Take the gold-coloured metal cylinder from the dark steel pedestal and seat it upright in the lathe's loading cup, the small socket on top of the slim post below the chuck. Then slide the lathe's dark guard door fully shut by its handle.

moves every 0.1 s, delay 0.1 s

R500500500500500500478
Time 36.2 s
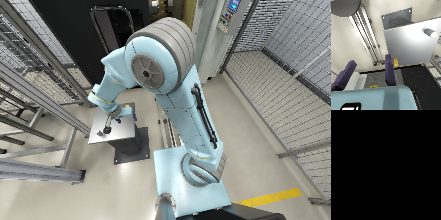C556 R441632319500600500401500484072e498528294

R499504505500497500500
R498511513501493501500
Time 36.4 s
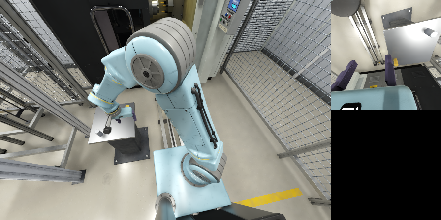C556 R441632320500600500402500482060e498529295

R496518522502489501500
R495523528503486502500
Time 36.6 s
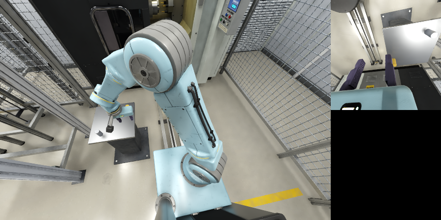C556 R440636324499600501403499474050e496531298

R494526532503484502500
R494526533503484502500
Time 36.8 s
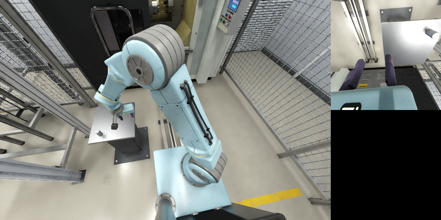C556 R439642331497600503407499463050e493534304

R493526534503483502500
R493526533503483502500
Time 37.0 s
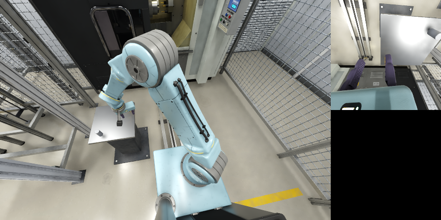C556 R437648339496600505413498451050e491539310

R493526534503484503500
R493526533503484503500
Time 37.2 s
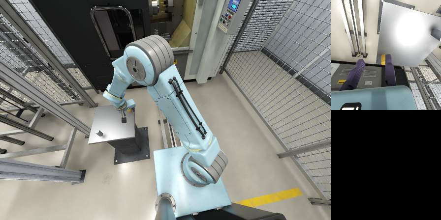C556 R436653346493600506420498440050e489543316

R494526533503483502500
R494525532503483502500
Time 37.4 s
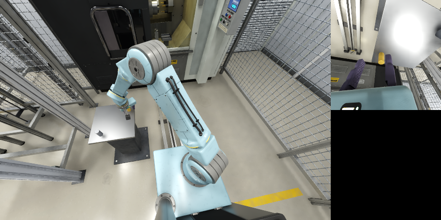C556 R434659353491599507428498430050e488549323

R494524531503484502500
R495523529503486502500
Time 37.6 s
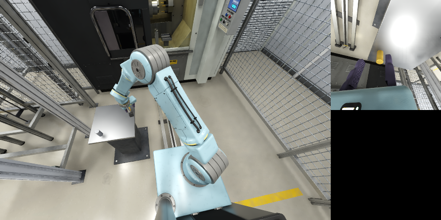C556 R433664360489599508438499422050e488554329

R495519524502489502500
R495514518502491502500
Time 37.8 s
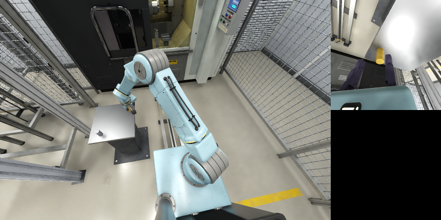C556 R432669366487599508445499417050e488559334

R496509511
R498504504501498500500
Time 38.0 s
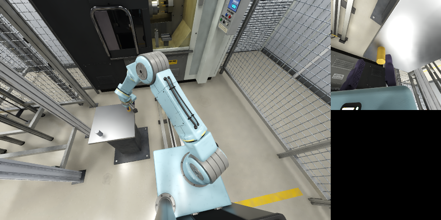C556 R431671368485599508449500414050e488562336

R500500501
hold
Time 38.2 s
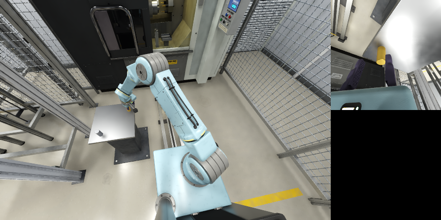C556 R431671369485599509449500414050e488562336

hold
R495507503
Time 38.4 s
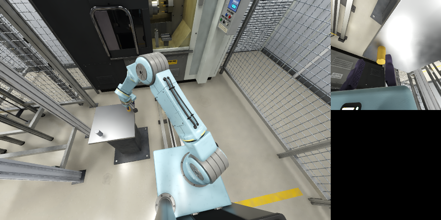C556 R431671369485599509449500414050e488562336

R487517507
R484523510
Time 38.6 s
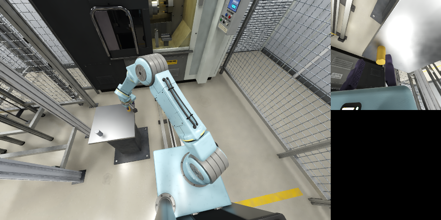C556 R428675370485599509449500414050e486566337

R485522510
R488518510
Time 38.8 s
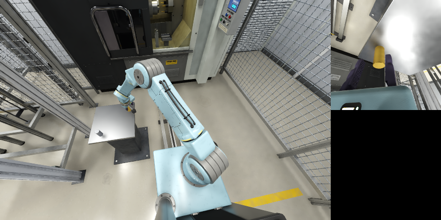C556 R425679372486599509449500414050e483572339

R490515508
R494509506
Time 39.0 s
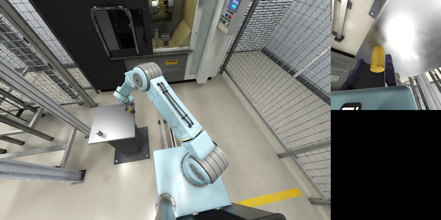C556 R423683374486599509449500414050e481576340

hold
hold
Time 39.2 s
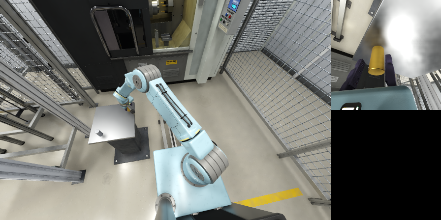C556 R422684375485599509449500414050e481577340

R500500500
R500501500500500500460
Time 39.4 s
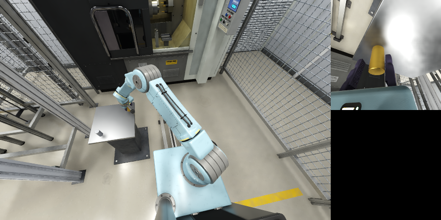C556 R422684375485599509449500414050e481577340

R500501500500500500460
R500500500500500500460
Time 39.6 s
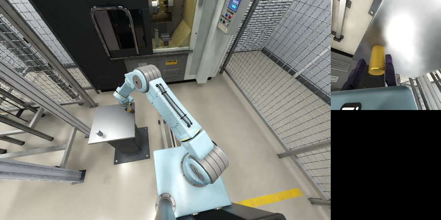C556 R422684375485599509449500414038e481577340

R500500500500500500462
hold
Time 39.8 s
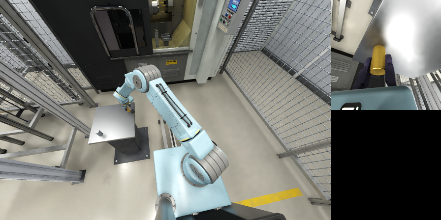C556 R422684375485599509449500414029e481577340

hold
hold
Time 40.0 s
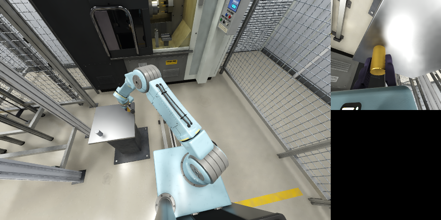C556 R422684375485599509449500414029e481577340

R500493500
R500482500
R500471502
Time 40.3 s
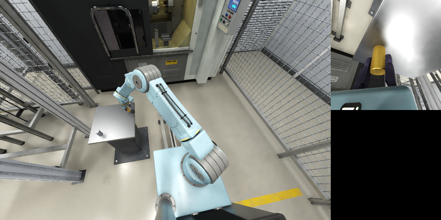C556 R422683375486599509449500414029e481577340

R500464505
R502462509
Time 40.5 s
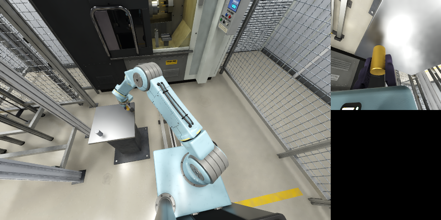C556 R422675375485599509449500414029e484571339

R503461513
R503466516
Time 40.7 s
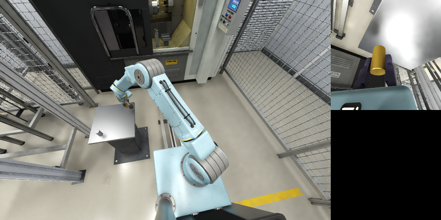C556 R423667378485599509449500414029e486567338

R502473518
R502484513
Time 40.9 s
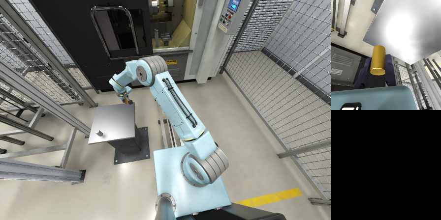C556 R423660381485599509449500414029e488566339

hold
R500498501
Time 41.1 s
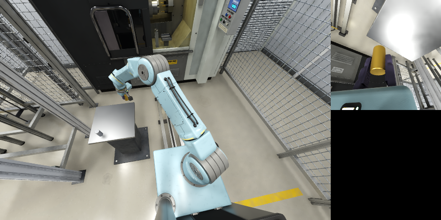C556 R423658384485599509449500414029e489566339

hold
hold
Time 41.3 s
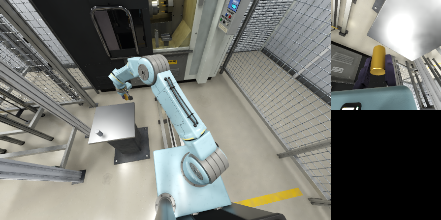C556 R423657384485599509449500414029e489566339

R509496501500499500500
R522491502500497500500
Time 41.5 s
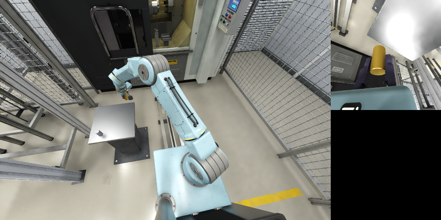C556 R424657384485599508449500414029e490565339

R535485503500496500500
R543481503500495500500
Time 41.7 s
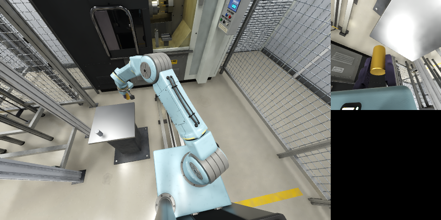C556 R430655384485599508452500412029e496560340

R548479504500494500500
R550478506500493500500
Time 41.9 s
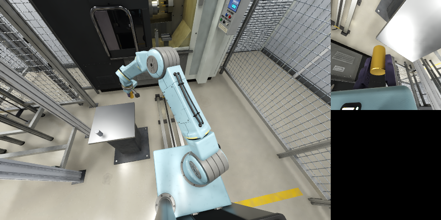C556 R440651385485599508455500411029e504554339

R550479507500493500500e543480500
R550480506500494500500e543482499
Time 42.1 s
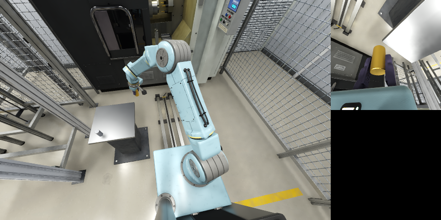C556 R451646387484598507460500408029e513550339

R550480506500494500500e540482496
R550478506500494500500
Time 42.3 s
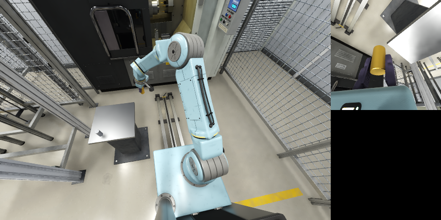C556 R462642388484598506464500407029e522546338

R551479507500494500500
R551479507500493500500
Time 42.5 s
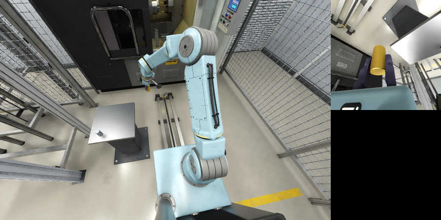C556 R473638389484598505468500405029e531542336

R551480507500493500500
R550480506500494500500
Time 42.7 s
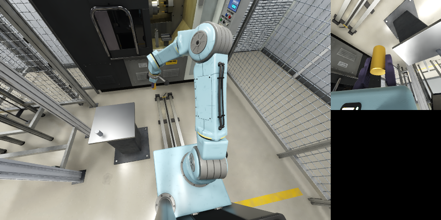C556 R484634391483598505474500403029e539540334

R550481506500494500500
R550480505500494500500
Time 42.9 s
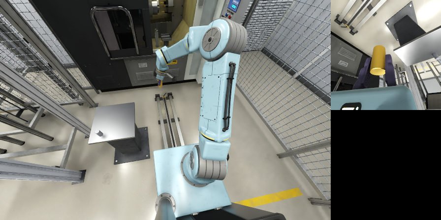C556 R495630392483598504478500402029e546538331

R548480505500494500500
R546481505500494500500
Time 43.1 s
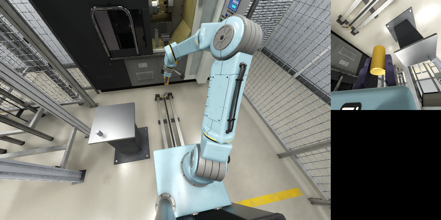C556 R506625393483598503483500401029e552536328

R540484506500495500500
R531487505500496500500
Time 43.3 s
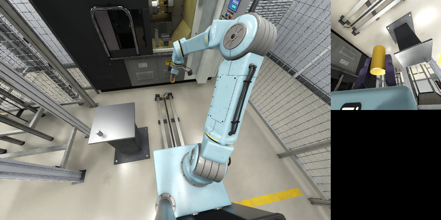C556 R516622394482598502487500401029e556535326

R519492503
R508496501500499499500
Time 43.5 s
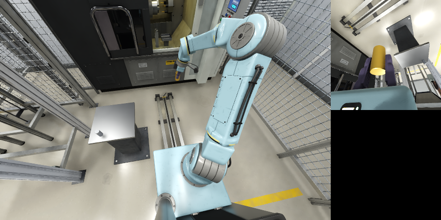C556 R522619395482598502490500401029e558535325

hold
hold
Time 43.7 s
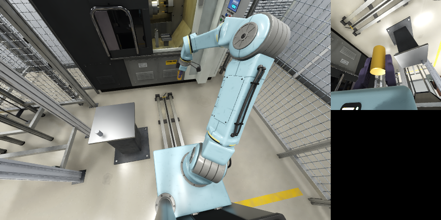C556 R523619395483599501490500400029e558535325

hold
B502500500
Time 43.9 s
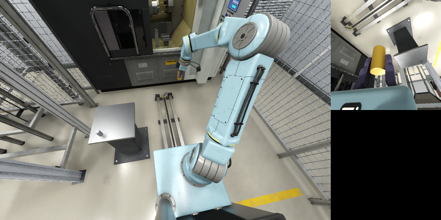C556 R523619395483599501490500400029e558535325

B506500500
B511500500
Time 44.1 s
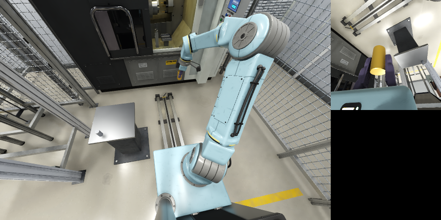C556 R523619395483599501490500400029e558535325

B517500500
B523500500
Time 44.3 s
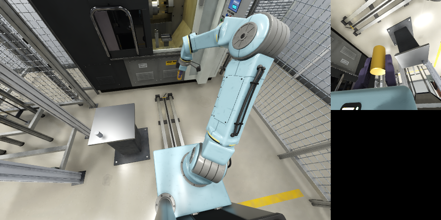C556 R523619395483599501490500400029e558535325

B529500500
B534500500
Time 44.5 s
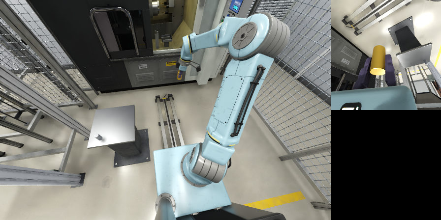C556 R523619395483599501490500400029e558535325

B539500500
B544500500
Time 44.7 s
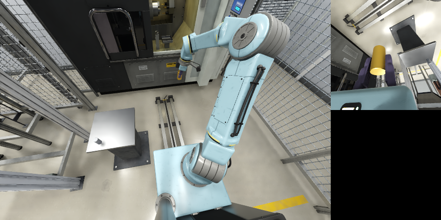C556 R523619395483599501490500400029e558535325

B548500500
B552500500
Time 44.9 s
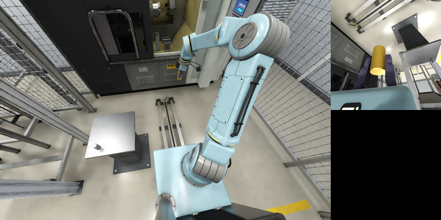C556 R523619395483599501490500400029e558535325

B556500500
B559500500
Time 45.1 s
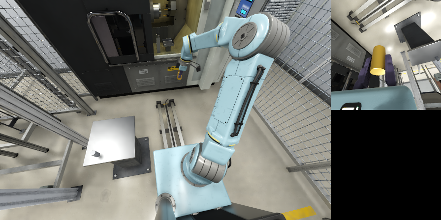C556 R523619395483599501490500400029e558535325

B562500500
B564500500
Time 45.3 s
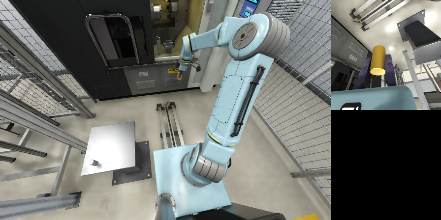C556 R523619395483599501490500400029e558535325

B567500500
B569500500
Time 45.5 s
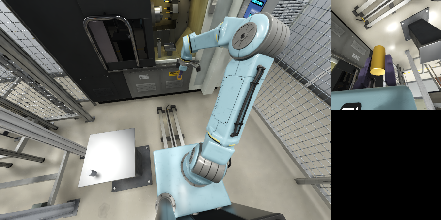C556 R523619395483599501490500400029e558535325

B570500500
B571500501
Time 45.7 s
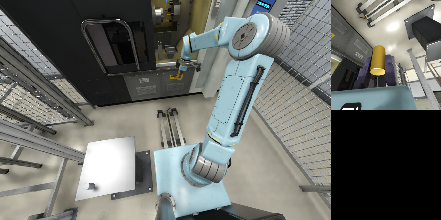C556 R523619395483599501490500400029e558535325

B572500501
B571500500
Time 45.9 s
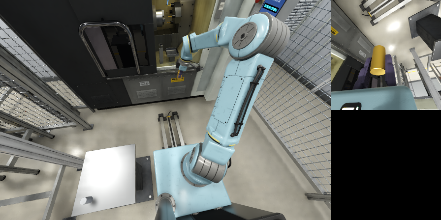C556 R523619395483599501490500400029e558535325

B570500500
B569500500
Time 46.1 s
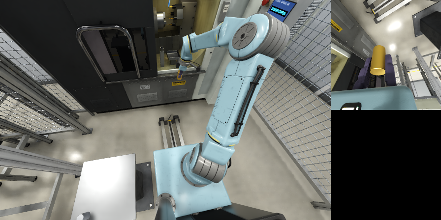C556 R523619395483599501490500400029e558535325

B568499500
B566499500
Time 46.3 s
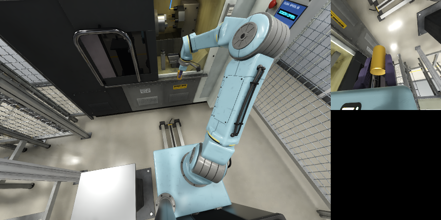C556 R523619395483599501490500400029e558535325

B563500500
B560500500
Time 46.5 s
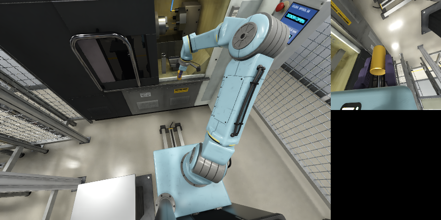C556 R523619395483599501490500400029e558535325

B557500500
B552500500
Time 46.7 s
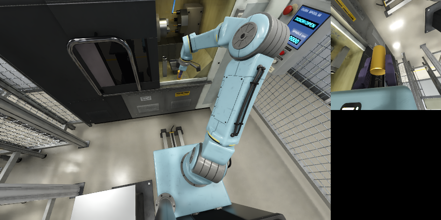C556 R523619395483599501490500400029e558535325

B549500500
B544500500
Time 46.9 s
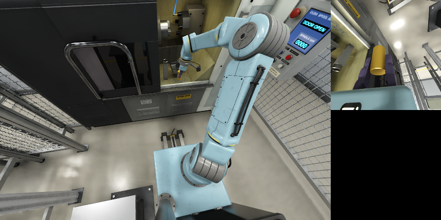C556 R523619395483599501490500400029e558535325

B540500500
B535500500
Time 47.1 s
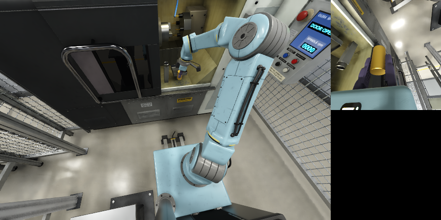C556 R523619395483599501490500400029e558535325

B529500500
R500499499 B524500500
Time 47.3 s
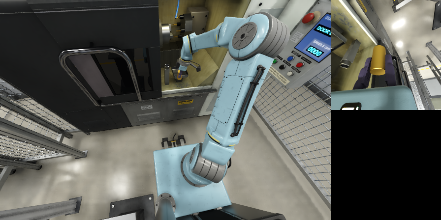C556 R523619395483599501490500400029e558535325

B518500500
B513500500
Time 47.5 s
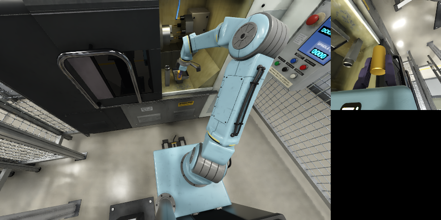C556 R523619395483599501490500400029e558535325

B507500500
hold
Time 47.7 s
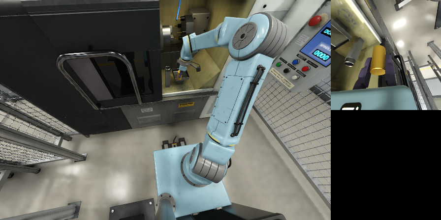C556 R523619395483599501490500400029e558535325

hold
hold
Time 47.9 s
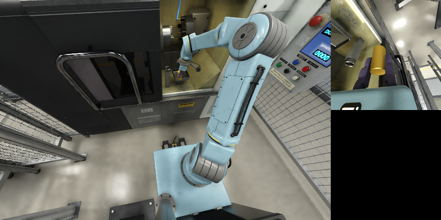C556 R523619395483599501490500400029e558535325

hold
hold
R494500513
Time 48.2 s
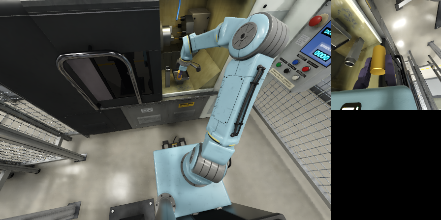C556 R523619395483599501490500400029e558535325

R488501527
R484502539
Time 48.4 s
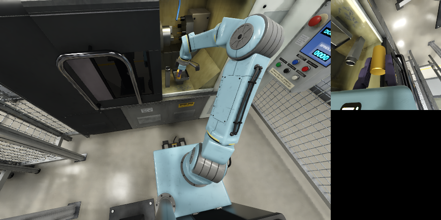C556 R520619401483599501490499400029e557538330

R482501545
R479502549
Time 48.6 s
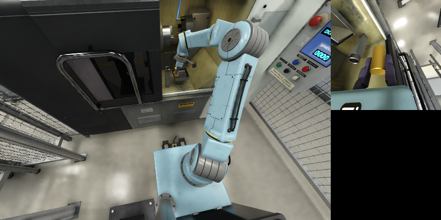C556 R516620411483599501490499400029e554544338

R479503548
R482502543
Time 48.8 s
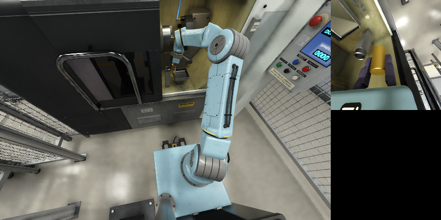C556 R512621421483599501490499400029e549552346

R484501539
R487501535
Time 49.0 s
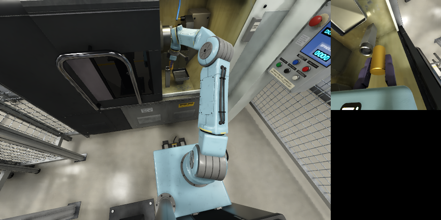C556 R508621430483599501490499400029e543561352

R488503531
R491506524
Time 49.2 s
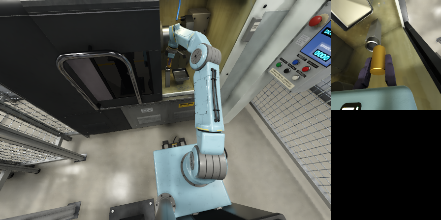C556 R505622437483599501490499400029e538569358

R495511513
R499514504
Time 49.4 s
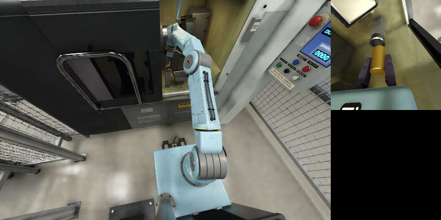C556 R504624440483599501490499400029e535575360

R500513501
R500508501
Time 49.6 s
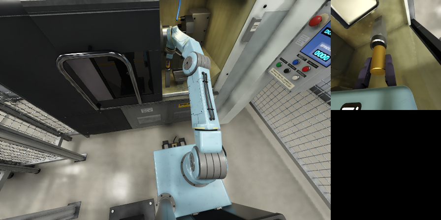C556 R504628440483599501490500400029e535576361

hold
R500499500
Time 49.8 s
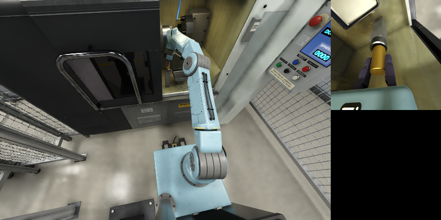C556 R504629440483599501490500400029e535576361

hold
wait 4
R500500501
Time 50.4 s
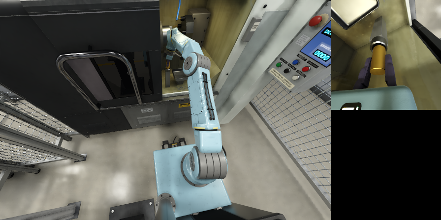C556 R504629440483599501490500400029e535576361

R499502502
R499504502
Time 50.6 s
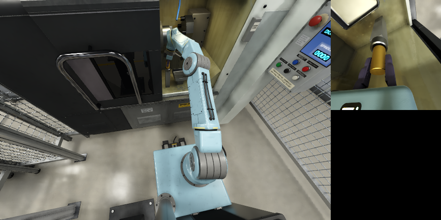C556 R504629441483599501490500400029e535577361

R500505501
R501507501
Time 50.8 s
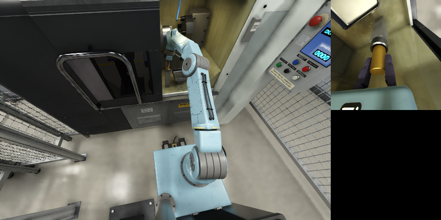C556 R504631441483599501490500400029e535578362

R501508500
R500507500
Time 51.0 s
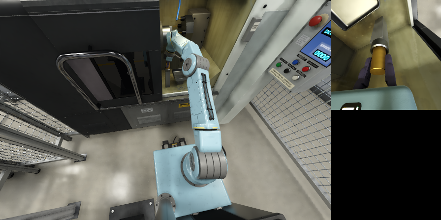C556 R504633441483599501490500400029e535579362

R500505500
R500503501
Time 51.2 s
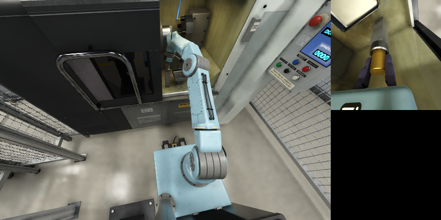C556 R504634441483599501490500400029e535579362

hold
hold
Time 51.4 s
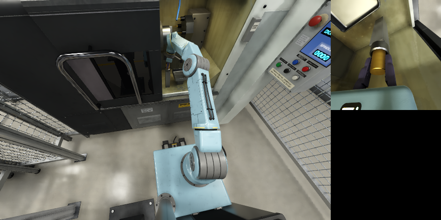C556 R504634441483599502490500400029e535579362

hold
R500502500500500500514
R500502500500500500512
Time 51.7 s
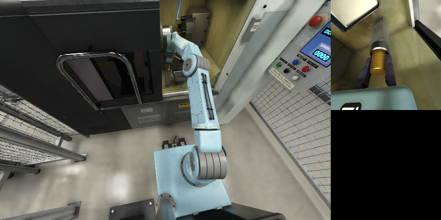C556 R504634441483599502490500400031e535579362

hold
hold
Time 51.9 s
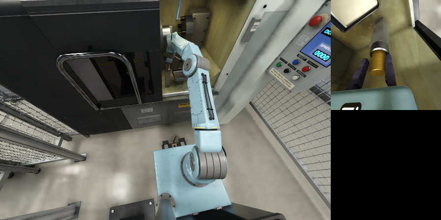C556 R504635441483599502490500400041e535579362

hold
hold
R501487498500500500517
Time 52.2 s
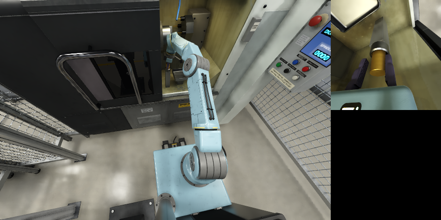C556 R504635441483599502490500400041e535579362

R503474496
R507465492501502501500
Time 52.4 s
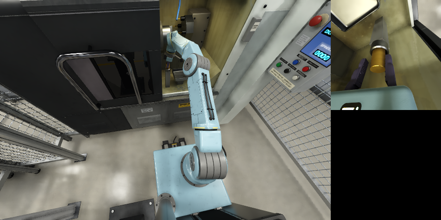C556 R505629441483599502490500400051e535576361

R509466488502505501500
R508477483504507502500
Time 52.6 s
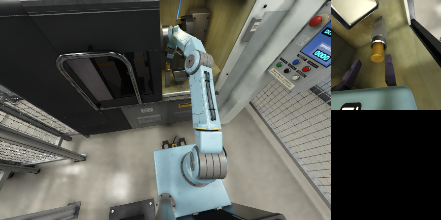C556 R507621438482598504487502401058e538569357

R505493480505508503500e527462476
R505500479505509504500
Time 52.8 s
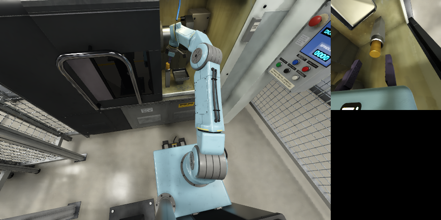C556 R508620434481598509481505402058e544560352

R504500475506510504500
R503501471507511504500
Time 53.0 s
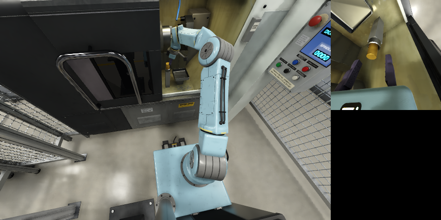C556 R509620428479597515473509404058e549553346

R504502467508513505500
R506505465509514506500
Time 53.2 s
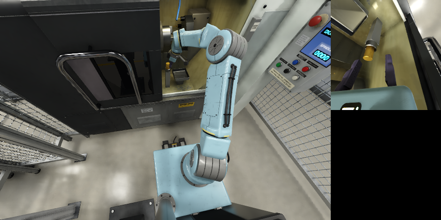C556 R509620423477595521466512407058e550549343

R507509464509514506500
R507514464509515506500
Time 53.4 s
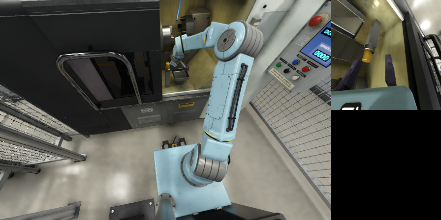C556 R511622414476591532453518414058e553538331

R506519464509515506500
R505524464509515505500
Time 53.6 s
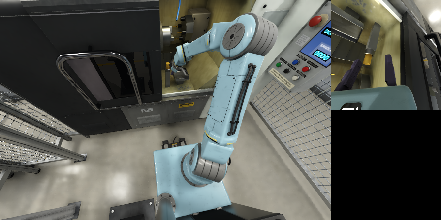C556 R512626406476588541442521421058e552533324

R504527465509515505500
R502526466508514506500
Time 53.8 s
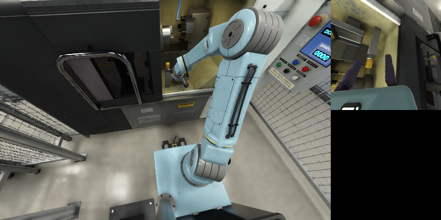C556 R513632398478584550433524430058e545530320

R500524469508514506500
R495520472509514505500e464500496
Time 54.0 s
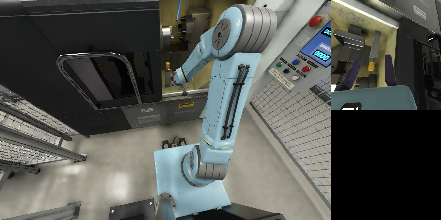C556 R513637391479580557425524439058e537529318

R489516474509514505500e467503500
R484513478509515505500e465505502
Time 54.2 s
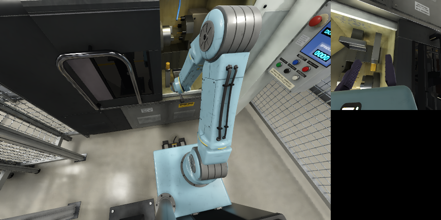C556 R512640386482576563419525446058e534529318

R474510482509515505500
R465506485509515505500
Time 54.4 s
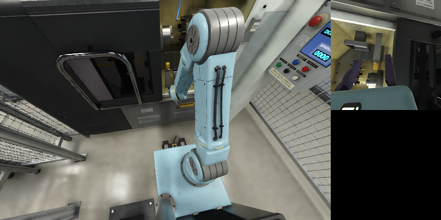C556 R506643381488569571411524461058e522531318

R459503488509514505500
R453501491509514505500
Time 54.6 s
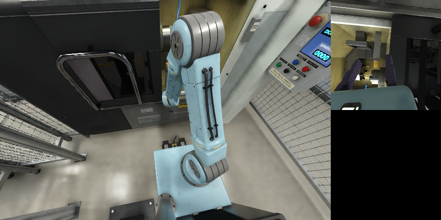C556 R497643378493564577407523472058e512533318

R450499494509515506500
R448497494509515506500
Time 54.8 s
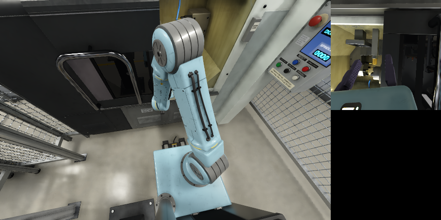C556 R487643377499558581403521484058e501536315

R449496494509515505500
R450497494509514505500e459518485
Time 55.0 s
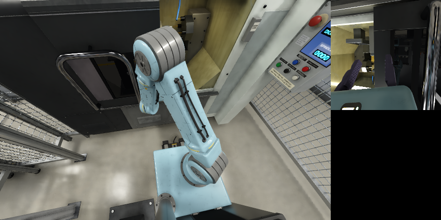C556 R475642375506553585402517496058e491539311

R450498494509514505500e462520486
R451498493508515506500e462522485
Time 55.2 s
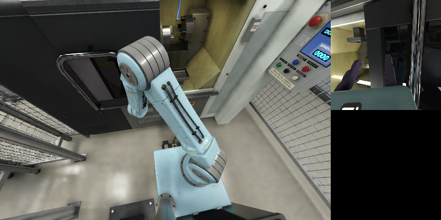C556 R464642374513547587401513508058e483543308

R450498493508514506500e463524485
R452498495509514505500e465526487
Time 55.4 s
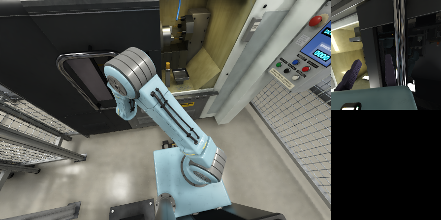C556 R453641373521543588402508519058e475548304

R458498500508513504500
R476498514505509504500
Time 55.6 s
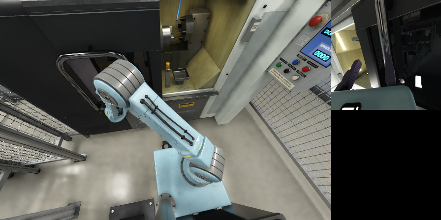C556 R444641372529538588404504529058e468554302

R493499527503505503500
R506499532
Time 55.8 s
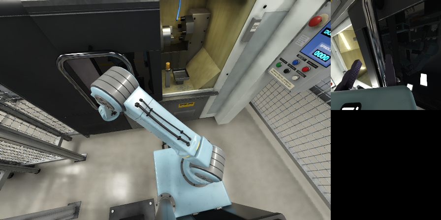C556 R442641378532537588406500534058e466557305

R511500528
R514499522
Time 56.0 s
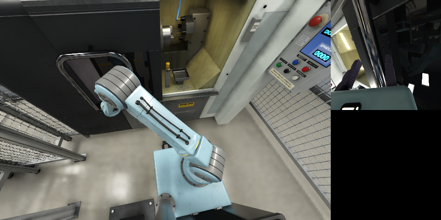C556 R444641384532536588406500534058e468558308

R513500515
R508500506
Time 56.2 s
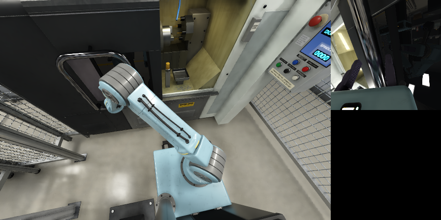C556 R447641388531536588406500534058e469558310

hold
hold
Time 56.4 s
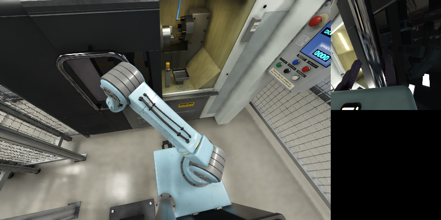C556 R448641388531536588406500534058e470558311

hold
R500500500500500500460
R500500500500500500460
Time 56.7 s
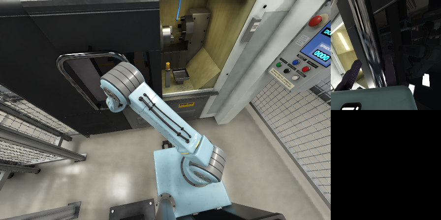C556 R448641388531536588406500534058e470557311

R500500500500500500460
R500500500500500500460
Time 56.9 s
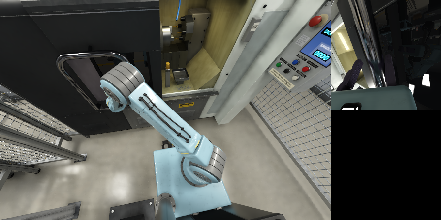C556 R448641388531536588406500534045e470557311

R500500500500500500462
hold
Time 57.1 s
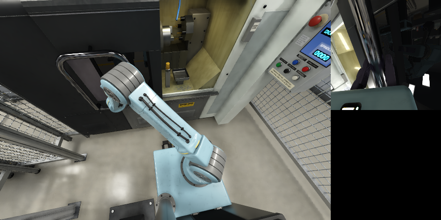C556 R448641388532536588406500534031e469557311

R500500501
R510499503
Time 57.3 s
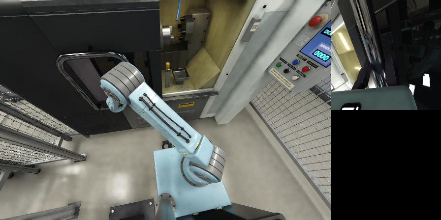C556 R448641388532536588406500534031e470557311

R522499505
R539499507
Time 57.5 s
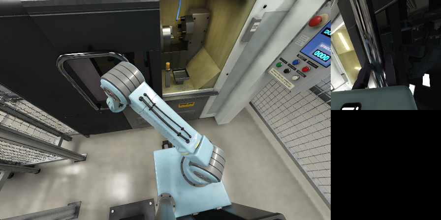C556 R450640388531536588406500533031e471556311

R550499509
R555500511
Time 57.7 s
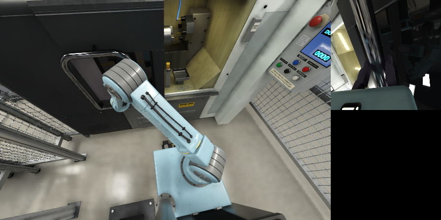C556 R458640389530536588405500533031e475553312

R556501511
R556501512e522491515
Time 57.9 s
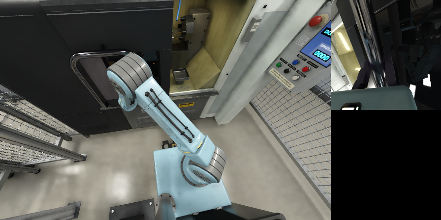C556 R468641391530536588405500532031e479551314

R557501513e523493517
R558500513e523493516
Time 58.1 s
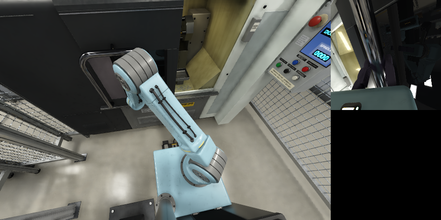C556 R479640393530536588405500532031e483549317

R558500513e524493516
R559500513e526495518
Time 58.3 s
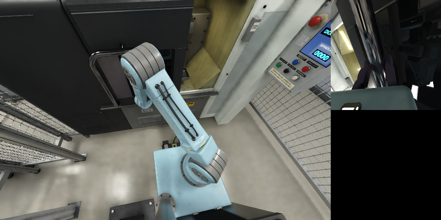C556 R490640395530536588405500532031e489547320

R558500513e527496518
R557500512500502499500e528497518
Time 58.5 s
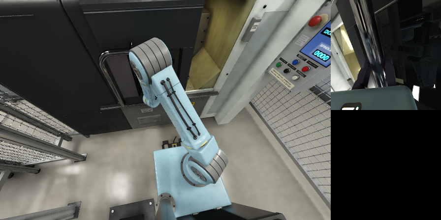C556 R502640397530537588405500532031e494546324

R556500512
R557499513
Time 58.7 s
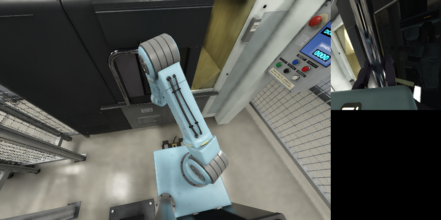C556 R513640399530537588405500532031e500545327

R558499513
R557498513
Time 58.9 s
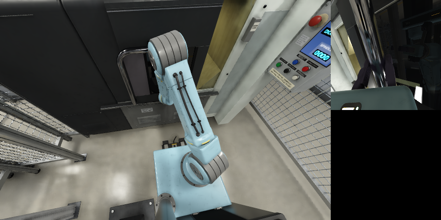C556 R524640401530537588405500533031e507544331

R557498512
R557499512
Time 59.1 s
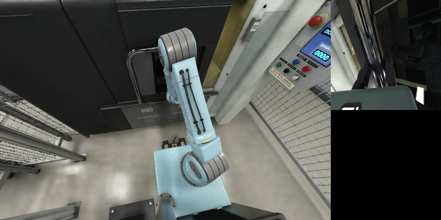C556 R535640402530537588405500533031e514544334

R555499511
R551498510
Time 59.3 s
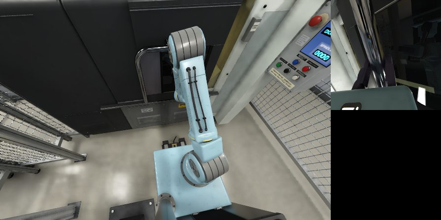C556 R546640404530537588405500532031e521544337

R545498509
R535497507
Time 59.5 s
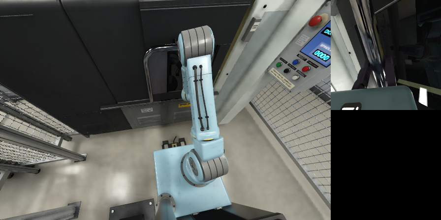C556 R556640406530537588405500532031e527545338

R526497505
R519498504
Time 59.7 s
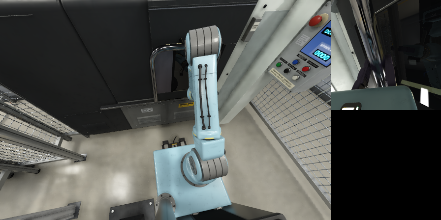C556 R562640407530537588405500533031e531545339

R516498504
R515498503
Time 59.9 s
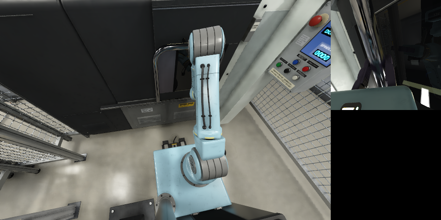C556 R566640407530537588405500533031e533545340

R514498503
R511498502
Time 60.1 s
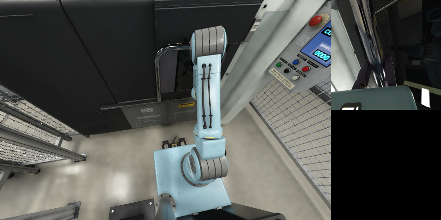C556 R568640407530537588405500533031e534545340

hold
R507498502
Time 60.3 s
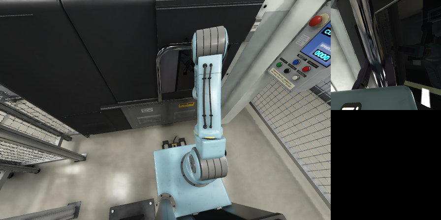C556 R568640408530537588405500533031e534545340

hold
R507498502501501499527
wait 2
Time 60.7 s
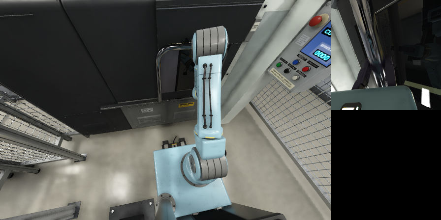C556 R568640408530537588405500532034e534545340

hold
hold
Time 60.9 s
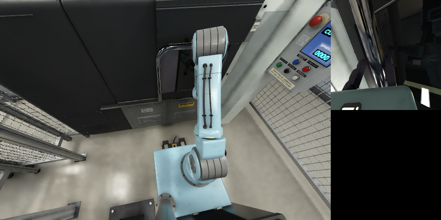C556 R568640408530536588405500532057e534545340

hold
R505498499
R498496494
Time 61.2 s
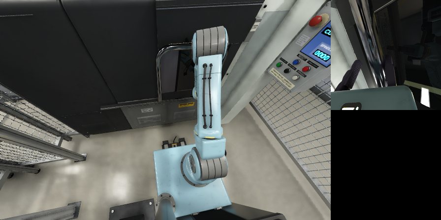C556 R568640408530536588405500532058e534545340

R489493487
R482491477
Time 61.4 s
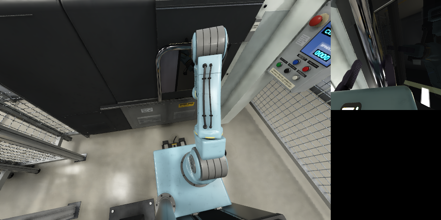C556 R567639406531536588406500533058e532544338

R482490470
R487488465
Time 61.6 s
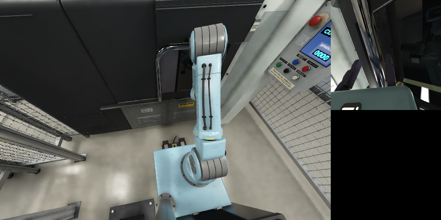C556 R563637401531536588406500533058e530540334

R491489465
R495493472
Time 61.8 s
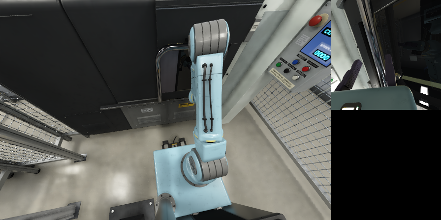C556 R560634393531536588406501533058e529537330

R497495481
R499498492
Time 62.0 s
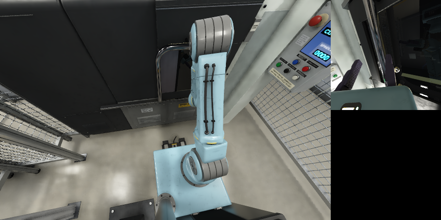C556 R559633388531536588406500534058e529536328

hold
hold
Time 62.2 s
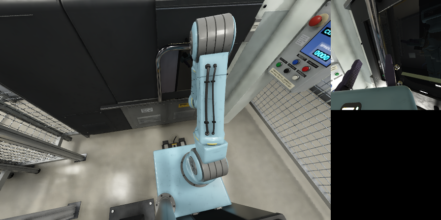C556 R559633386531536588406500533058e529535327

hold
hold
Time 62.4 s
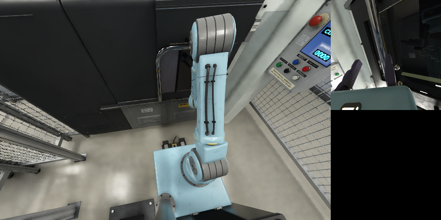C556 R559633386531536588406500533058e529535327

hold
hold
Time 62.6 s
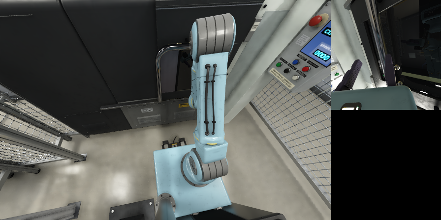C556 R559633386531536588406500533058e529535327

hold
hold
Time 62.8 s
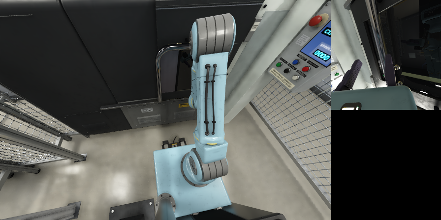C556 R559633386531536588406500533058e529535327

hold
hold
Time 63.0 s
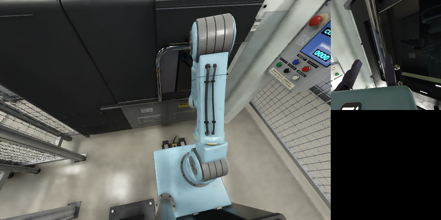C556 R559633386531536588406500533058e529535327

done
